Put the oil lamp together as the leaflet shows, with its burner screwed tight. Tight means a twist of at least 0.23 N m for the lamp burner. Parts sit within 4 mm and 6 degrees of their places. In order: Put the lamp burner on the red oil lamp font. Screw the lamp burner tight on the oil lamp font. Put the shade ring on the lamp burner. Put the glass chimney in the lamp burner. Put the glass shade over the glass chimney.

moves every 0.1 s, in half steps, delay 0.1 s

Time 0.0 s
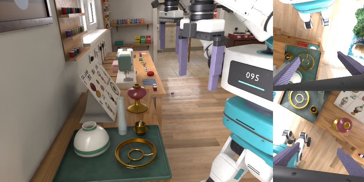C523 R537547477500600500462500592128e578515530 L543552386500600500538500407128e582518331

hold
R500496500 L500496500
R500482500e500482500 L500482500e500482500
R500466500e500466500 L500466500e500464500
R500454500e500456500 L500454500e501456502
R500450500e501454497 L500450500e500456504
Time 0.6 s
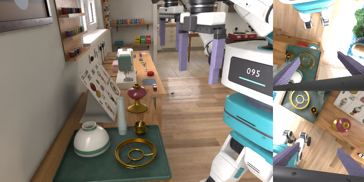C523 R537541477500600500462500592128e578511530 L543546386500600500538500408128e582514331

R500454500e501456497 L500452500e501456502
R500460500e500458500 L500458500e500460500
R500460500e500460500 L500462500e499460498
R500460500e500460500 L500462500e500460500
R500466500e499464503 L500466500e501462497
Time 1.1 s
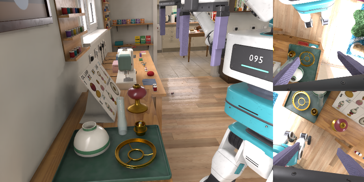C523 R537528477500600500462500592128e578496529 L543533386500600500538500408128e582500332

R500480500e499474506 L500478500e499472494
L500494500
hold
hold
hold
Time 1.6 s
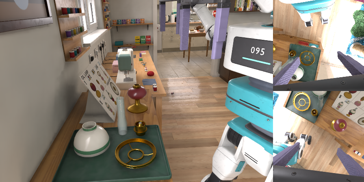C523 R537525477500600500462500592128e578493530 L543530386500600500538500408128e582496331

hold
B500500498
B501500492
B501500484
B502500476
R501500502 B503500468
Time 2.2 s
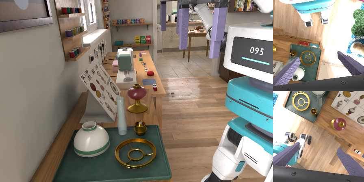C523 R539525479500600500464500593128e581493531 L542530388500600500536500407128e580496332

L498500501 B504500460
B504500452
R501500502 B505500446
L501500502 B505499440
B506499434
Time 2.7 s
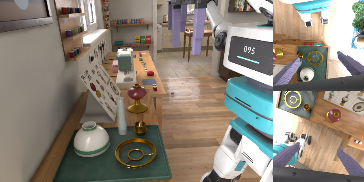C523 R548525493500600500480500598128e598493537 L536530402500600500520500402128e564496341

B506500430
B506500426
B506500423
B507499421
R501500502 B507499419
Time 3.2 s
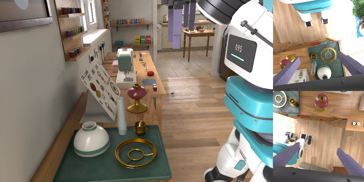C523 R568525511500600500507500600128e628494541 L532530427500600500493500400128e543496361

B507499418
B507500419
B507500421
L500500500 B507500423
B507499426
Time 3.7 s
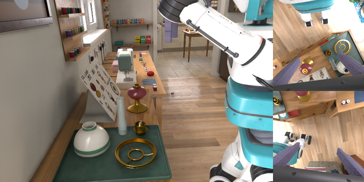C523 R596525525500600500537500593128e662494535 L536530456500600500463500407128e526496390

B506499429
B505500434
B505500440
R499498498 B505500446
B504500452
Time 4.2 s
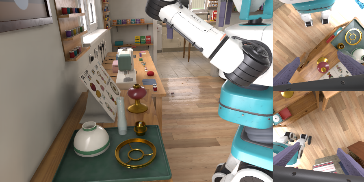C523 R622525530500600500560500580128e688494522 L546530479500600500440500420128e519496417

R498500501 B503500459
L499498498 B503500467
B503500475
L497500499 B502500483
R497500499 B501500492
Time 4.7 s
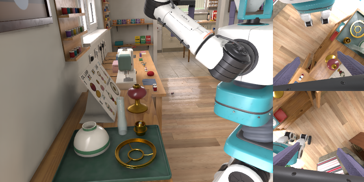C523 R637525529500600500572500570128e701493511 L554530490500600500428500430128e518496434

hold
hold
hold
hold
R501502502 L499502498
R501508509501500502500 L494510494500496500500e491496486
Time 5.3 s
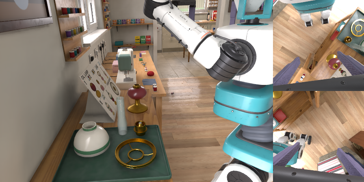C523 R637525529500600500572500569128e701493511 L554530491500600500428500431128e518496434

R503520519505500504500e513516501 L485522488500492500494e483490473
R506540536508500509500e523536507 L472544478500484500500e469486451
R506558551512498511500e532552510 L460564466500478500489e460488433
R502572563516496514500e533574522 L451576460500474500500e453504433
R494576565517496515500e530590529 L446580456499472498495e448524440
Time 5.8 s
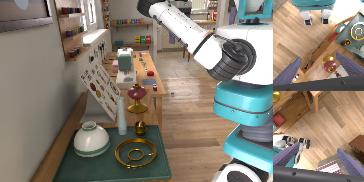C523 R639534537494600506572500570128e706501512 L549540486500600500436500423117e512494424

R482576561518494517500e524582520 L449578456499472498500
R473574555518492517500e518578514 L451576460500474500495
R459572547518488517500e512566511 L450576458500474500500
R443574541518486517500e512536497 L448580455498472501494
R430572532517486520500 L444582452498470501500
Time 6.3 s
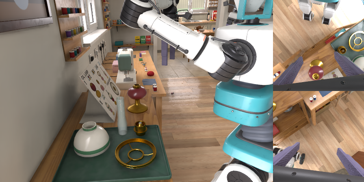C523 R632555553477595520566501575128e712523518 L535562474500600500458500409107e499502408

R422568523517484520500 L444584452500470500495
R415562511514484519500 L445584454500470500500
R408558501512482519500 L447584453500470500495
R404550494512482519500 L447584453500472500500
R403546485512482519500 L446584451500472500495e489540441
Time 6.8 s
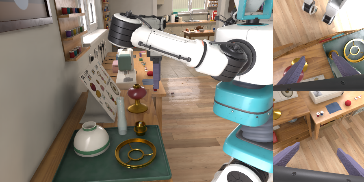C523 R610573558457586527553500585128e711528521 L520585461500600500486500401091e490515392

R403542478509482518500 L444584452498470501500
R403540474506482517500 L447582453498470501496
R403536469506482517500 L451580455500472500500
R402534465507482515500 L453574459501474502500
R405530461507482515500 L463556467501480502500
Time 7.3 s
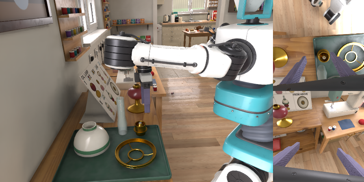C523 R583584551439576524538500593128e699544533 L505608448501600500513500401082e488527376

R405530458504482514500 L476536480500488500500
R406528455502482515500 L488518489498494501500
R406526453502484515500 L496506498499498503503
R409526449503484512500 L500500500
R410524448503482512500 L500498500500500500500
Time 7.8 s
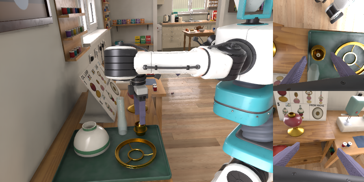C523 R557592539427566516521500598128e679565539 L499617443500600500524500403082e489531371

R411522445501482513500
R412522442501482513500 L500500500500500500495
R413520441501482513500
R415520440500482512500
R419518442499482510500e433514495 L500500500502500499505
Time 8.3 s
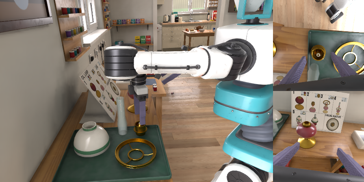C523 R532599524418557503504500600128e659579537 L499617443499600500524500403085e489531371

R428516446499484510500e442498501
R447512460500488507500e457488506 L500500500500500500500
R468508475499494506500e473490505
R485504491499498503500 Le500494500
hold
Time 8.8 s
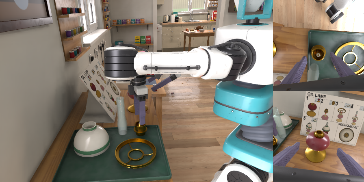C523 R515602511414550492491500600128e644580537 L499617443500600500524500403080e489531371

R500500500
hold
hold
R491504501 L501508502
R478510499 L501518502500500500493
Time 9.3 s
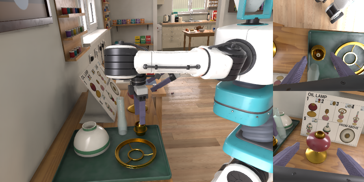C523 R514603510414550492491500600128e644580537 L499617443500600500524500403080e489530371

R457520496e464498495 L501536502
R440530495e446494494 L501550502500500500490
R432538493e438490492 L498550501
R432540493500500500500e436488488 L499536498
R444532497 L500518500
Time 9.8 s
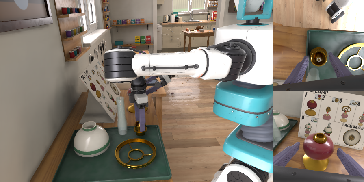C523 R500610509414550492491500600128e632579535 L499628443500600500524500403070e488534374

R461522498
R480512498e480494494 L500500500
hold
hold
R500500500500500500484 L500500500500500500478
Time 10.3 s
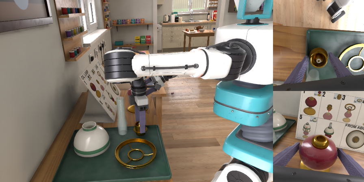C523 R492614508414550492491500600128e623577533 L499629443500600500524500403070e488534374

hold
R500500500 L500500500
hold
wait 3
R500500500500500500496 L500492500
L500480500
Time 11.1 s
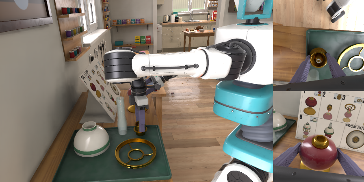C523 R492614508414550492491500600115e623577533 L499629443500600500524500403052e488535374

L500460500
L501442502
L500444500
L500460500
L500478500
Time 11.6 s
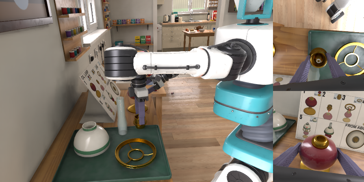C523 R492614508414550492491500600115e623577533 L499618443500600500524500403052e489531372

hold
hold
L499494510500496500500
L499486522500490500500
L498472542500480500500e495480541
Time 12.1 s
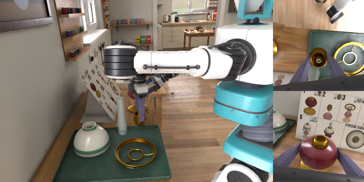C523 R492614508414550492491500600115e623577533 L499615444500600500525500403052e489530372

L497460559500470500500e496472557
L495454571500466500500e497474566
L497450578502464499500e500474568
L498448579502462499500
L495448579501462502500
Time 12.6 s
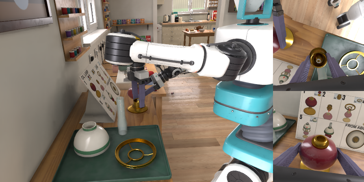C523 R492614508414550492491500600115e623577533 L498603463501600500554499416052e488523391

L493450580501462502500
L494452581501462502500
L496456583501464502500
L497460585501464502500
L496466588503462501500e533484583
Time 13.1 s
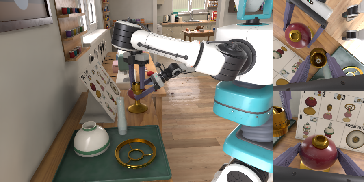C523 R492614508414550492491500600115e623577533 L497591483500600499578500437052e492518408

L494474589502462499500e540490586
L495486586501466502500
L496502576501472502500
L496516550
L495522522501496502500
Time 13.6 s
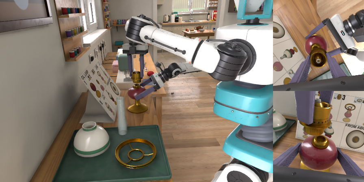C523 R492614509414550492491500600115e623577533 L497586506501600499594499466052e503518432

L496516505
L498506501
hold
hold
hold
hold
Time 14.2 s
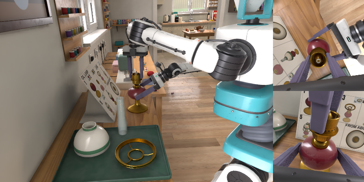C523 R492614509414550492491500600115e623577533 L496589509500600500595500468052e504520434

L500506500
L500514500
L500516500
L500512500
L500510500
L498510501502506499500
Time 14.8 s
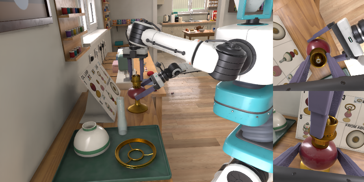C523 R492614509414550492491500600115e623577533 L496592509500600499595500468052e504522434

L498506501502544499500
L500502500500586500500e499504498
L500504500500602500500
L498504501500606500500
L498504501500606500500e499504498
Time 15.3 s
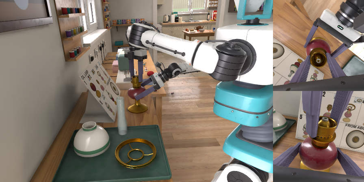C523 R492614509414550492491500600115e623577533 L496593509500600500566500425052e503523434

L498504501500606500500
L498504501500606500500
L498504501500606500500
L498504501500606500500e499506498
L498504501500606500500
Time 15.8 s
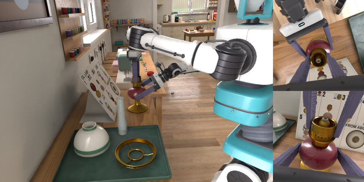C523 R492614509414550492491500600115e623577533 L496593509500600500462500408052e503525434

L498504501500606500500
L500504500500606500500e499502498
L500504500500606500500
L500504500500606500500
L500504500500606500500
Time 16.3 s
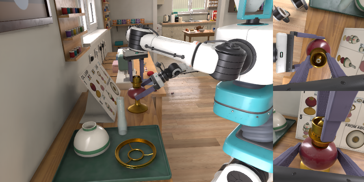C523 R492614509414550492491500600115e623577533 L496593509500600500404500473052e503526434

L500504500500606500500e499504503
L500504500500606500500
L500504500500606500500
L500504500500606500500e499504503
L500504500500606500500
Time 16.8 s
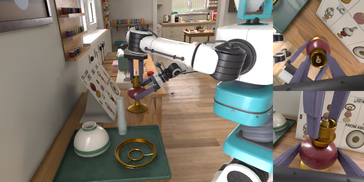C523 R492614509414550492491500600115e623577533 L496594509500600500426500567052e502528434

L500504500500606500500
L500504500500606500500e499502498
L500504500500606500500
L500504500500606500500
L500504500500606500500
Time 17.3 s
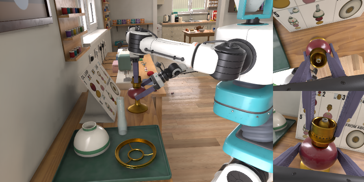C523 R493614509414550492491500600115e623577533 L496594509500600500517500599052e502529434

L500504500500606500500e500502500
L500504500500606500500
L500504500500600500500
L499504498500562500500
L499502498500522500500
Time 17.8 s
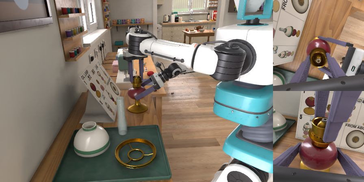C523 R493614509414550492491500600115e623577533 L496594509500600500594500535052e502530434

hold
hold
L500504500500498500514
L500504500500498500509
hold
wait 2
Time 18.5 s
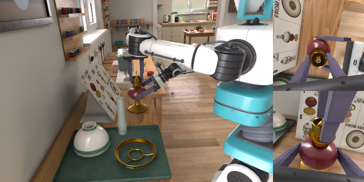C523 R493614509414550492491500600115e623577533 L496594509500600500595500532056e502530434

hold
L500498500500492500500
L500498500500456500500e501492502
L498500501500416500500
L498500501500396500500
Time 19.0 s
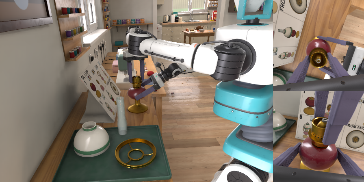C523 R493614509414550492491500600115e623577533 L496594509500600500585500553061e502530434

L500500500500394500500e501492502
L500500500500394500500
L500498500500392500500
L499500498500392500500
L500500500500394500500e501494502
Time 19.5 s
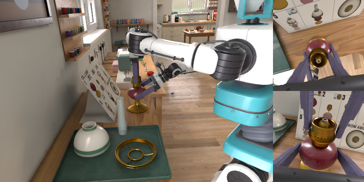C523 R493614509414550492491500600115e623577533 L496594509500600500490500599061e502529434

L500500500500394500500
L500500500500394500500
L500500500500394500500e501494497
L499500498500392500500
L500500500500392500500
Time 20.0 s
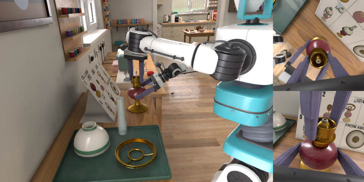C523 R493614509414550492491500600115e623577533 L496594509500600500415500553061e502528434

L500500500500394500500e502494503
L500500500499394498500
L500500500500394500500
L500502500500394500500e502492499
L500500500500394500500
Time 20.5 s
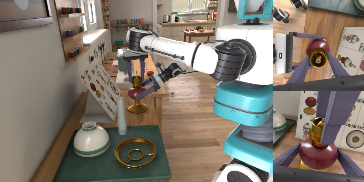C523 R493614509414550492491500600115e623577533 L496594509500600500410500456061e502527434

L500498500500392500500
L500500500502392499500e500492500
L500500500502394499500
L500498500500394500500
L500500500500394500500
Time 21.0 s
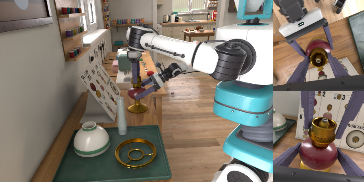C523 R493614509414550492491500600115e623577533 L496594509500600500490500400061e503525434

L500500500500394500500e503490501
L499500498500394500500
L500500500500392500500
L500502500502392499500e501492502
L500500500502402499500
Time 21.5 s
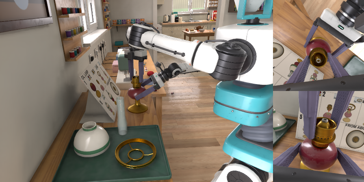C523 R493614509414550492491500600115e623577533 L496594509500600500580500440061e503523434

L498498501500440500500
L498500501500478500500
L500502500
L499500498500500500487
L500500500
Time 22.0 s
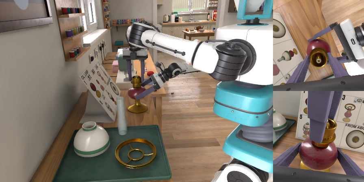C523 R493614509414550492491500600115e623577533 L496594509500600500596500473061e504522434

hold
hold
hold
hold
L497500499500508500500
L497500499500546500500
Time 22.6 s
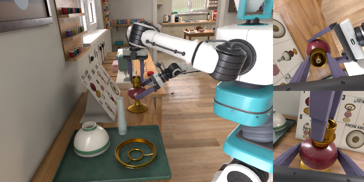C523 R493614509414550492491500600115e623577533 L496594509500600500596500473052e504522434

L497500499500586500500e499502498
L497500499500604500500
L498500501500608500500
L497500499500608500500
L497500499500606500500e499502498
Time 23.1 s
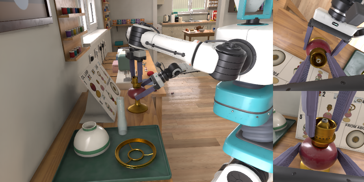C523 R493614509414550492491500600115e623577533 L496594509500600500552500415053e503524434

L497500499500606500500
L500500500500608500500
L500500500500608500500e499504498
L497500499500608500500
L498500501500608500500
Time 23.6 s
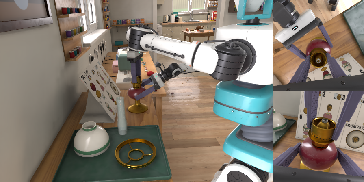C523 R493614509414550492491500600115e623577533 L496594509500600500455500411053e503525434

L497500499500608500500e499504498
L500500500500608500500
L500500500500606500500
L497500499500606500500e499502498
L498500501500608500500
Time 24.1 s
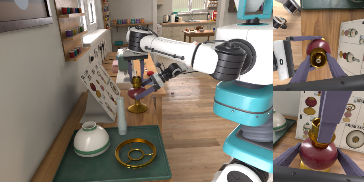C523 R493614509414550492491500600115e623577533 L496594509500600500400500492053e502527434

L498500501500608500500
L500500500500608500500e500502500
L500500500500608500500
L500500500500608500500
L497500499500608500500e499504498
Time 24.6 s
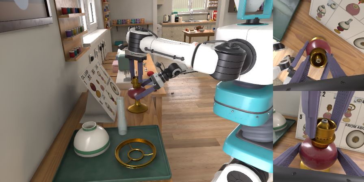C523 R493614509414550492491500600115e623577533 L496594509500600500441500581053e502528434

L497500499500608500500
L500500500500606500500
L500500500500606500500e500500500
L500500500500608500500
L498500501500608500500
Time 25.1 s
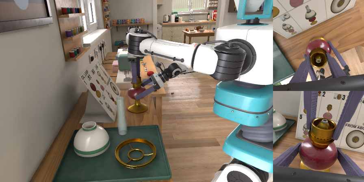C523 R493614509414550492491500600115e623577533 L496594509500600500538500593053e502530434

L497500499500608500500e500502500
L499500498500600500500
L499500498500562500500
L498500501500522500500
hold
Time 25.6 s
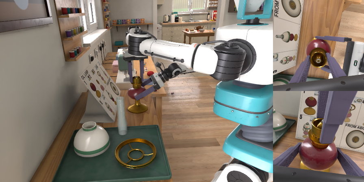C523 R493614509414550492491500600115e623577533 L496595509500600500595500530053e502530434

hold
L499500498500500500515
L499500498500500500509
hold
hold
hold
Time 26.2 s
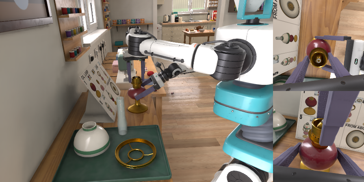C523 R493614509414550492491500600115e623577533 L496594509500600500596500528062e502531434

hold
L501500502500492500500
L501500502500460500500
L500500500500426500500e501492502
L499502498500412500500
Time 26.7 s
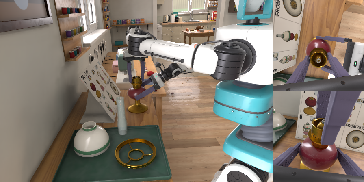C523 R493614509414550492491500600115e623577533 L496594509500600500588500547062e502530434

L498500501500408500500
L500500500500408500500
L500500500500408500500e501492502
L500500500500408500500
L500500500500408500500
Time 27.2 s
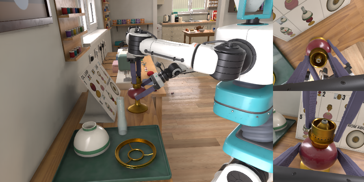C523 R493614509414550492491500600115e623577533 L496595509500600500520500598062e502529434

L499502498500408500500
L499500498500408500500
L500500500500408500500e502492503
L500500500500414500500
L500500500500446500500
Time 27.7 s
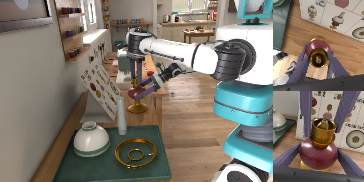C523 R493614509414550492491500600115e623577533 L496595509500600500438500579062e502528434

L500500500
hold
L500500500500500500487
hold
hold
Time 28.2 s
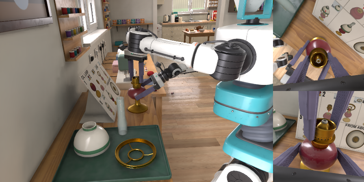C523 R493614509414550492491500600115e623577533 L496595509500600500426500568055e502528434

hold
L500500500500508500500
L500500500500540500500
L500500500500574500496
L500500500500590500500e500500504
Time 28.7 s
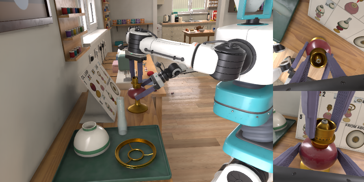C523 R493614509414550492491500600115e623577533 L496595509500600500442500581052e502529434

L500500500500592500500
L500500500500592500500
L500500500500592500500
L500500500500592500500e501496502
L500500500500594500500
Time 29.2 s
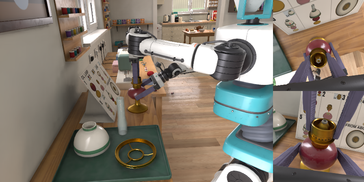C523 R493614509414550492491500600115e623577533 L496595509500600500524500597052e502530434

L500500500500596500500
L500500500500590500500
L498500501500558500500
hold
hold
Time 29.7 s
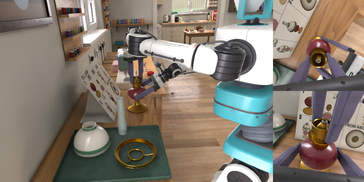C523 R492614509414550493492500600115e623578533 L496595509500600500579500561053e502530434

hold
R500500500500496500515 L500500500500504500515
hold
hold
R500502500
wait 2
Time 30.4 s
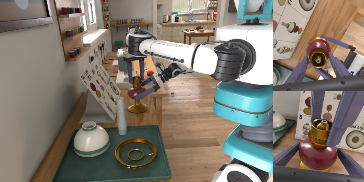C523 R492614509414550492491500600128e623577533 L496595509500600500580500560068e502530434

R507498500 L500492500
R518490503 L500480500
R540478503 L499460491
R563464506 L498438475e490466476
R582454507 L499436449500502500505e475462449
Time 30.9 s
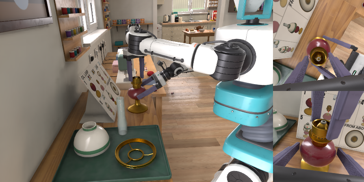C523 R497612509414550492490500600128e627577535 L496590508500600500581500559068e502528433

R594450507 L500452417500504500500e460472421
R595456509 L497466398499504498504e455484403
R592462508 L496470392499506498500
R577474506 L497474393497506499504
R552484503 L498476392497506499500
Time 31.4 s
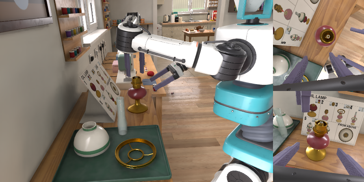C523 R524599512414550492491499600128e654569543 L495577483499600501583500556072e491521406

R527492502 L497482391499506498504
R510496501 L496490389499506498500
L495512394497506499505e498510400
L497542405496506498500
L500564413
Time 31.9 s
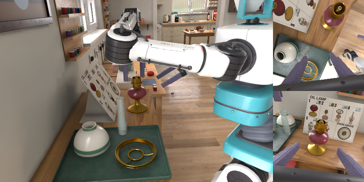C523 R529597512414550492490500600128e658568543 L494574457499600501586500552077e488523383

L498576418499504498500
L498578421500506500504
L497580424498506501500
L497580424497506499500
L497580424499506498500
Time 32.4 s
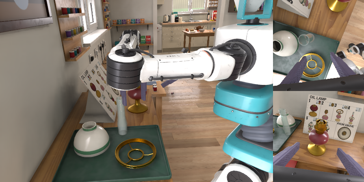C523 R529597512414550492490500600128e658568543 L494597432499600500588500547081e494535355

L498578426500506500503
L498578426500506500500
L498576428500506500500
L498572433
L499558446500502500500
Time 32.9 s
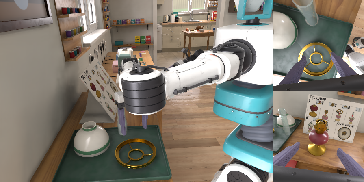C523 R529597512414550492490500600128e658568543 L493616414500600500591500542084e503539340

L499538465500504500500
L499520479500502500505
hold
hold
hold
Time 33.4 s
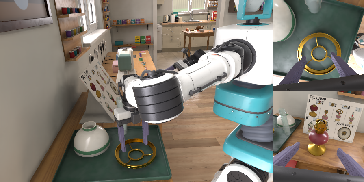C523 R529597512414550492490500600128e658568543 L493626405500600500592500540084e509539334

L501500502498500501497
L500500500
L500500500500500500500
hold
hold
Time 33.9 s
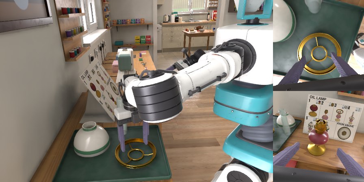C523 R529597512414550492490500600128e657568543 L493626405500600500592500540086e509539334

L503512501500498500500
L504526500500496500500
L503536501500496500500
L500540500500498500503
L502538499
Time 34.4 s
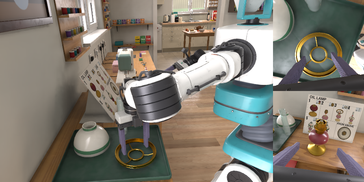C523 R529597512414550492490500600128e657568543 L493631405500600500591500542086e508540335

L500528500
L500516500
L500504500500500500495
L500500500
L500500500500500500473
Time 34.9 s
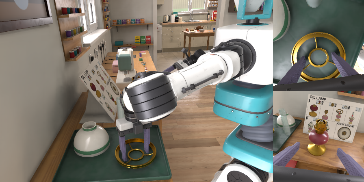C523 R529597512414550492490500600128e657568543 L494637405500600500591500542089e506540337

L500500500
hold
hold
L500498500
L500488500
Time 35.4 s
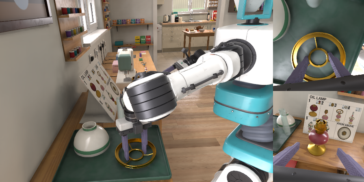C523 R529597512414550492490500600128e657568543 L494637405500600500591500543067e506540337

L500472500
L500454500
L498440501
L500448500500500500500
L502466499
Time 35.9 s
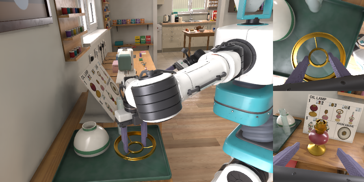C523 R529597512414550492490500600128e658568543 L493626405500600500590500543067e508539335

L502484499
hold
hold
hold
L498488501
L499472503500498500500
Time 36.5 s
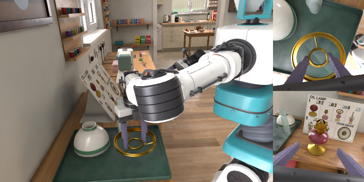C523 R529597512414550492490500600128e658568543 L494623405500600500591500542067e509539333

L501446506
L500422514500498500500
L501410528500496500500
L502406541
L502410556499498498500
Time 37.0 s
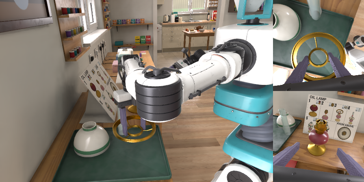C523 R529597512414550492490500600128e657568543 L494604410500600500589500545067e506538337

Re500500500 L501416566499496498500e448480568
L500426575500496500500
L501434584501496502500
L504448592500496500500
L502456598500496500500
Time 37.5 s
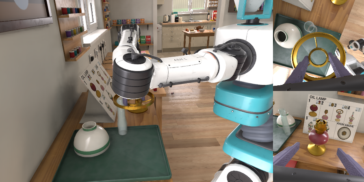C523 R529597512414550492490500600128e657568543 L494583430500600500588500548067e493531359

L503468602
L502482605503498501500
L502494605503496501500
L502502608501496502500e496480599
L502508608501496502500
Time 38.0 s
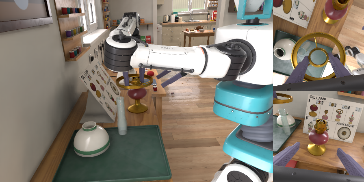C523 R529597512414550492490500600128e657568543 L495577455501600499586500550067e488526382

L502508608503496501500
R500500500 L502510608503496501500
L502510608
L500512606501498502500
L499512604501496502500
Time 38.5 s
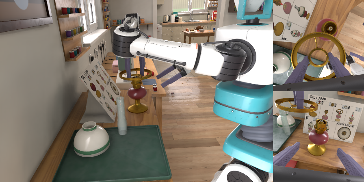C523 R529598512414550492490500600128e657568543 L496580488501600499584500554067e493524417

L500516597
L498522584504498502500
L498524553e528506544
L496524524e511504517
L494516506
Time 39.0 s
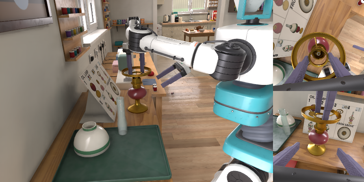C523 R529598512414550492490500600128e657568543 L497584508501600499583500556067e503526434

hold
hold
L500498500
L500500500
L500504500
L500508500
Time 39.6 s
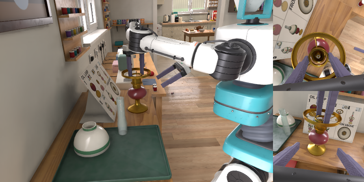C523 R529598512414550492490500600128e658568543 L496586509500600500583500555067e503527434

L498510501
L500512500
L500512500
L499510498
L500506500
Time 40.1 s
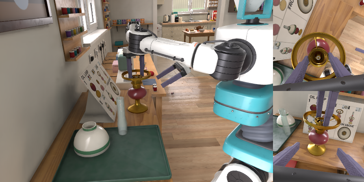C523 R529598512414550492490500600128e658568543 L496589509500600500583500555067e502528434

hold
hold
L500510500
L500522500
L500528500
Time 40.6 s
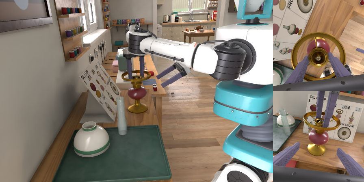C523 R529597512414550492490500600128e658568543 L496591509500600500583500555067e502529434

L500526500500500500515
L500516500
hold
hold
hold
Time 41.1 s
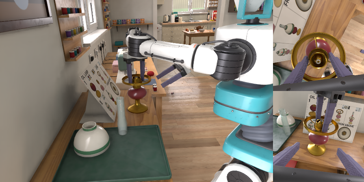C523 R529598512414550492490500600128e658568543 L496596509500600500583500555081e502532434

hold
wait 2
L500486500
L498468497
L494446483501500502500
L488434463502498503496e478462454
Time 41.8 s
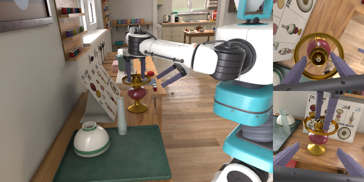C523 R529598512414550492490500600128e658568543 L496591508500600500583500555082e502530434

L477442434509494506500
L470458410514492510492
L466468401515492512500
L467474398515490512496
L465482399516490511500e478500367
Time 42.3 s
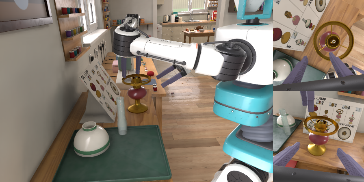C523 R529598512414550491490500600128e658568543 L488577484489599513579501561070e489524402

L464492397515490512497
L466508396515490512500
L465522399516492514496
L467536410515492512500
L473540423511492510500
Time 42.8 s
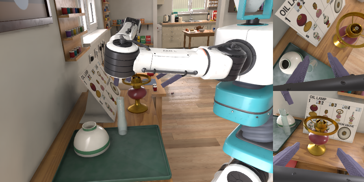C523 R529597512414550492490500600128e658568544 L478581457475593527573500568063e490531365

L482534445507494507500
L490522469506496506500
L494512487
L498504497
hold
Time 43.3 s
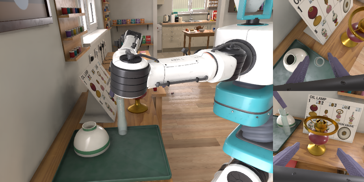C523 R529597512414550492490500600128e658568544 L475586449470590530571500570063e495535354

hold
L499512498
L499528498500500500494
L499546498
L500556500500500500491
L500550500
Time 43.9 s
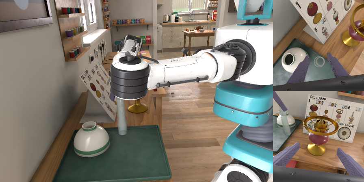C523 R529598512414550492490500600128e657568543 L475592449470591530571500570057e495536354

L500534500
L500516500
hold
hold
L500500500500500500479
hold
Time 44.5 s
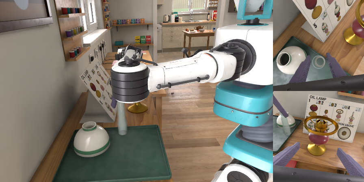C523 R529598512414550492490500600128e657568543 L475600449470591530571500570054e495538353

hold
hold
L500498500
L500488500
L500474500
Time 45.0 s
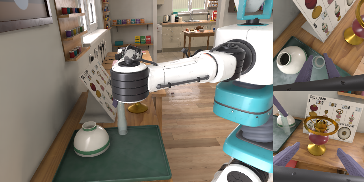C523 R529598512414550492490500600128e657568543 L475600449470591530571500570036e495538354

L500452500e501484502
L500440500e500480500
L500448500
L500466500
L500484500
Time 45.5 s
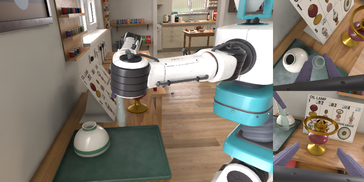C523 R529598512414550492490500600128e658568543 L475587449470591530571500570036e495534354

hold
hold
hold
L503488508
L506474517
L509454532500502500500
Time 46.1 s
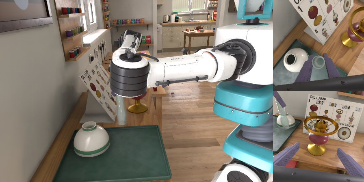C523 R529598512414550492490500600128e658568543 L475585449470591530571500570036e494534355

L513436546
L516420556500502500500
L519414561
L519414564501502502500e490452575
L518416567501502502500e497446575
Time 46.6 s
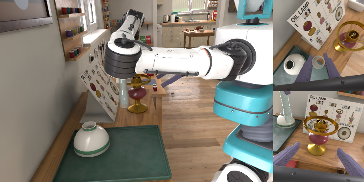C523 R529598512414550492490500600128e657568543 L479565464471591530572500569036e489523374

L521422572500502500500
L524430579500504500500
L525446588
L527462596503502501500
L531480601503502501500
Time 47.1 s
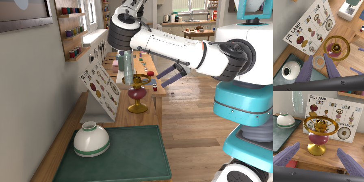C523 R529598512414550492490500600128e657568543 L485547483472591530574500567036e491513394

L529492602e529480591
L527502596501502502500e532486581
L523508582e529496569
L515520550503502501500e514506538
L506524520503502501500
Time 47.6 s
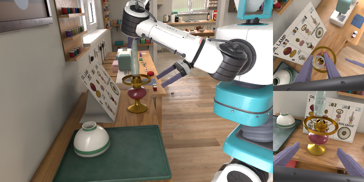C523 R529598512414550492490500600128e657568543 L493546509472591531575501566036e499509418

L499516503
hold
hold
hold
L498506497
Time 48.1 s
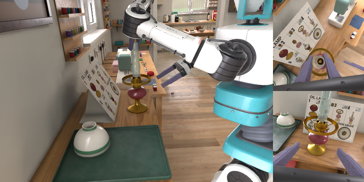C523 R529598512414550492490500600128e657568543 L494549512472591532576500566036e499510420

L498512497
L499514498
L500514500
L500516500
L500518500
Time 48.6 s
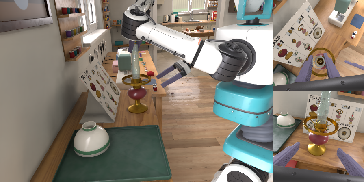C523 R529598512414550492490500600128e657568543 L493552511472591532575500566036e498512419

L502518499
L502516499
L499510498
hold
hold
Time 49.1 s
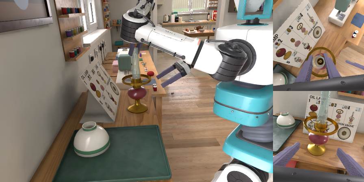C523 R529598512414550492490500600128e658568543 L493556511472591532575500566036e497514418

L500502500
L500502500500500500518
hold
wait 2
L500498500
L500486500
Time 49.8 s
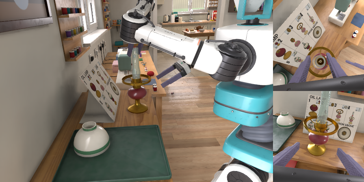C523 R529598512414550492490500600128e657568543 L493556511472591532575500566054e497514418

L500470500
L501446502
L499424498500500500503
L493412485498498501500e520456502
L481420470498496501506e514458489
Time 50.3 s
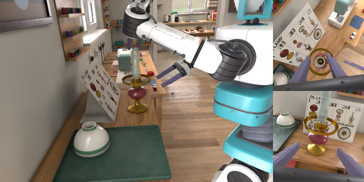C523 R529598512414550492490500600128e658568543 L493543511472591532575500566054e501507420

L468458445e488484455
L453502421500496500503e466512427
L446530414e460528414
L450544416500496500500
L454552420499496498500
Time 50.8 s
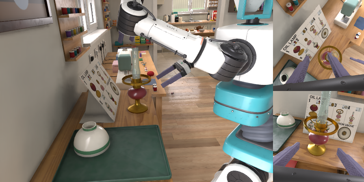C523 R529598512414550492490500600128e658568543 L483538495471590531573500568063e495507406

L455558424499496498506
L456564426
L457568428500496500500
L458570429e496538422
L459570431497496499505
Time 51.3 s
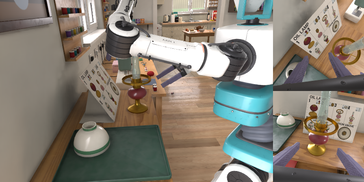C523 R529597512414550492490500600128e658568543 L470556472470590531571500571069e489522378

L462572432497496499500
L460572433500496500503
L459572431500496500500
L459570431500496500503
L460570433500496500500
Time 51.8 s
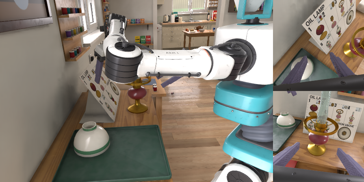C523 R529598512414550492490500600128e658568543 L459576453469591529568500573080e492532359

L460572433500496500503
L459572431500496500500
L459570431500496500500
L462564436500496500500
L468558445500496500503
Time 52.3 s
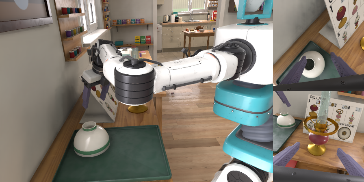C523 R529598512414550492490500600128e658568543 L449593436468591528566500575083e498537348

L477542460
L487524475
L495510489
L498504497
hold
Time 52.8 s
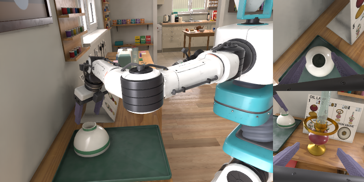C523 R529598512414550492490500600128e658568543 L443603427468591528565499576086e502538342

hold
L500506500
L501518497498500501495
L501534494
L502542496500500500492
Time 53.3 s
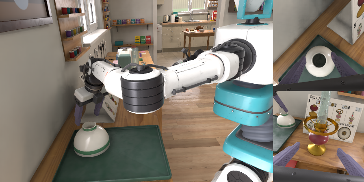C523 R529598512414550492490500600128e658568543 L443605426468591527564500576086e502539342

L501536497
L502526499
L500512500
hold
hold
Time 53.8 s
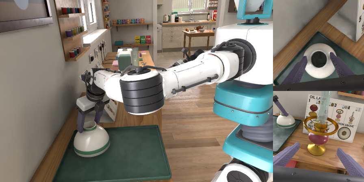C523 R529598512414550492490500600128e658568543 L443613426468591527564500576078e501540343

L500500500500500500477
hold
hold
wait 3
L500498500
L500488500500500500494
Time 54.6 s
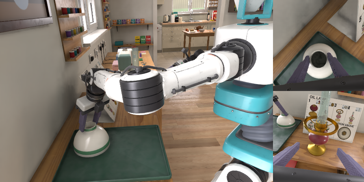C523 R529598512414550492490500600128e658568543 L443613426468591527565500576060e501540343

L500474500
L500450500
L500436500
L501444502
L501464502
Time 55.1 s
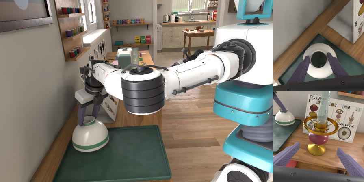C523 R529598512414550492490500600128e658568543 L443604425468591527564500576060e502539342

L500482500
hold
hold
hold
L504488507
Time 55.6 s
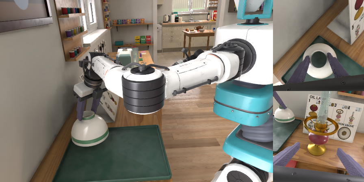C523 R529598512414550492490500600128e658568543 L443600425468591527565500576060e502538342

L510474515
L516454530500502500500
L524438542
Re500502500 L531424549500504500500e480482532
L534416554
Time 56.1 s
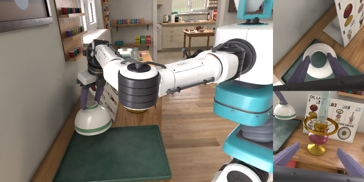C523 R529598512414550492490500600128e658568543 L448589433468591527565500576060e500537345

L533412557501504502500
L535416556
L534414554502504499500
L532414555
L533414557500504500500e483458560
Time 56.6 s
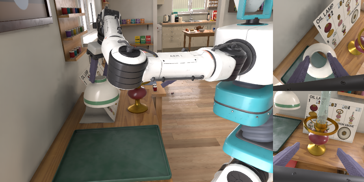C523 R529598512414550492490500600128e657568543 L457565448470591529568500573060e493530358

L533414557501504502500e489452561
L535414556501504502500
L534416554
L532414555501502502500
L533414557501504502500
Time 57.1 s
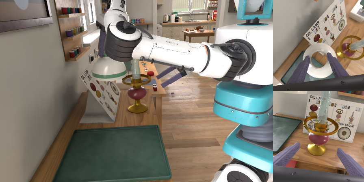C523 R529598512414550492490500600128e657568543 L466542463470591529570500571060e490518376

L535416556500504500500
L536416558501504502500e523444566
L538422564501504502500e529444569
L542432571501504502500e535450575
L547450579e537462578
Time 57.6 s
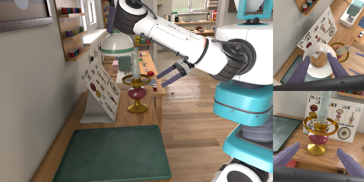C523 R529598512414550492490500600128e657568543 L478518482472591530573500568060e497501401

L551468586501502502500e541470576
L553490587503504501500e537480574
L553510587503504501500e533492567
L546536577e521506553
L538556561500502500500
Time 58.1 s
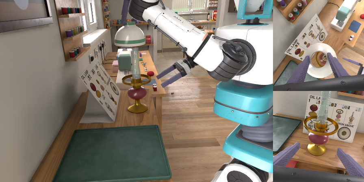C523 R529597512414550492490500600128e657568543 L491517503472591531575500567060e506496417

L522572536
L509580514500502500500
L500584500
L501584497
L500584500e475536483
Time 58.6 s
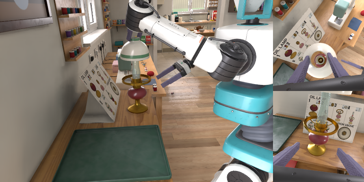C523 R529598512414550492490500600128e658568543 L495538510472591532575500566060e502505421

L500584500e479534485
L502582499e481536488
L502576499e484534493
L499556498
L502534499
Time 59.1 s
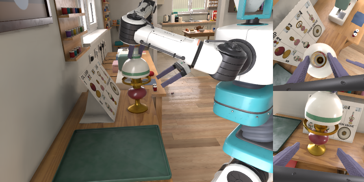C523 R529597512414550492490500600128e658568543 L495561510472591532575500566060e496515418

L502514499
hold
hold
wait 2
L503502501
L503508501499500498500
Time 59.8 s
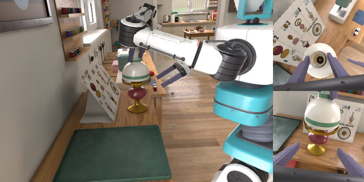C523 R529598512414550492490500600128e658568543 L495564510472591531575500566060e495518417

L503512501
L500514500
L500514500
L502514499
L502508499
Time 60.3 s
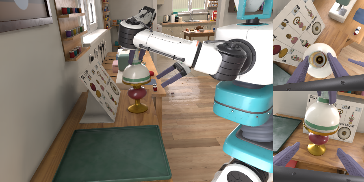C523 R529598512414550492490500600128e658568543 L495568510473591531575500566060e495519418

hold
hold
hold
L500500500500500500526
hold
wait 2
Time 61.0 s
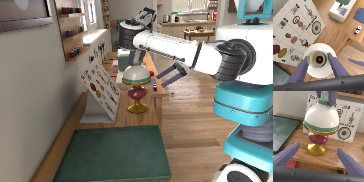C523 R529598512414550492490500600128e658568543 L495569510473591531575500566073e495520418

hold
hold
L502496496
L506488491
L515470483
L529454470
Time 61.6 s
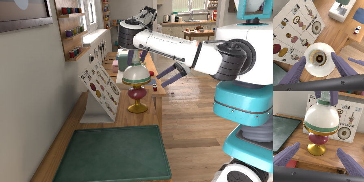C523 R529598512414550492490500600128e658568543 L496567509473591531575500566086e495519417

L541444456
L549444443e501464468
L552448439
L548454441
L540464454
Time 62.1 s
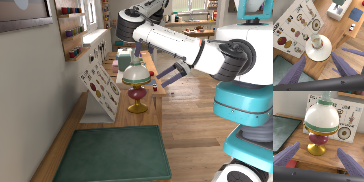C523 R529598512414550492490500600128e658568543 L509551494473591532575500566086e495510408

L527476469
L515488483
hold
L502500499
L500500500
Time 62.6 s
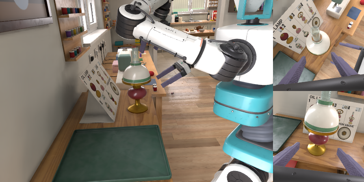C523 R529598512414550492490500600128e658568543 L513548489473591531575500566086e495508406

hold
hold
hold
hold
hold
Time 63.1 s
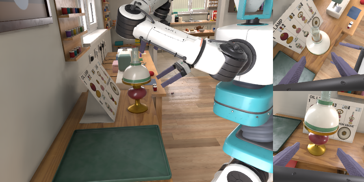C523 R529598512414550492490500600128e658568543 L513547489473591531575500566086e495508407

hold
hold
hold
hold
hold
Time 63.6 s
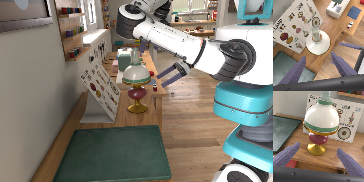C523 R529598512414550492490500600128e658568543 L513547489473591531575500566086e495508407

done
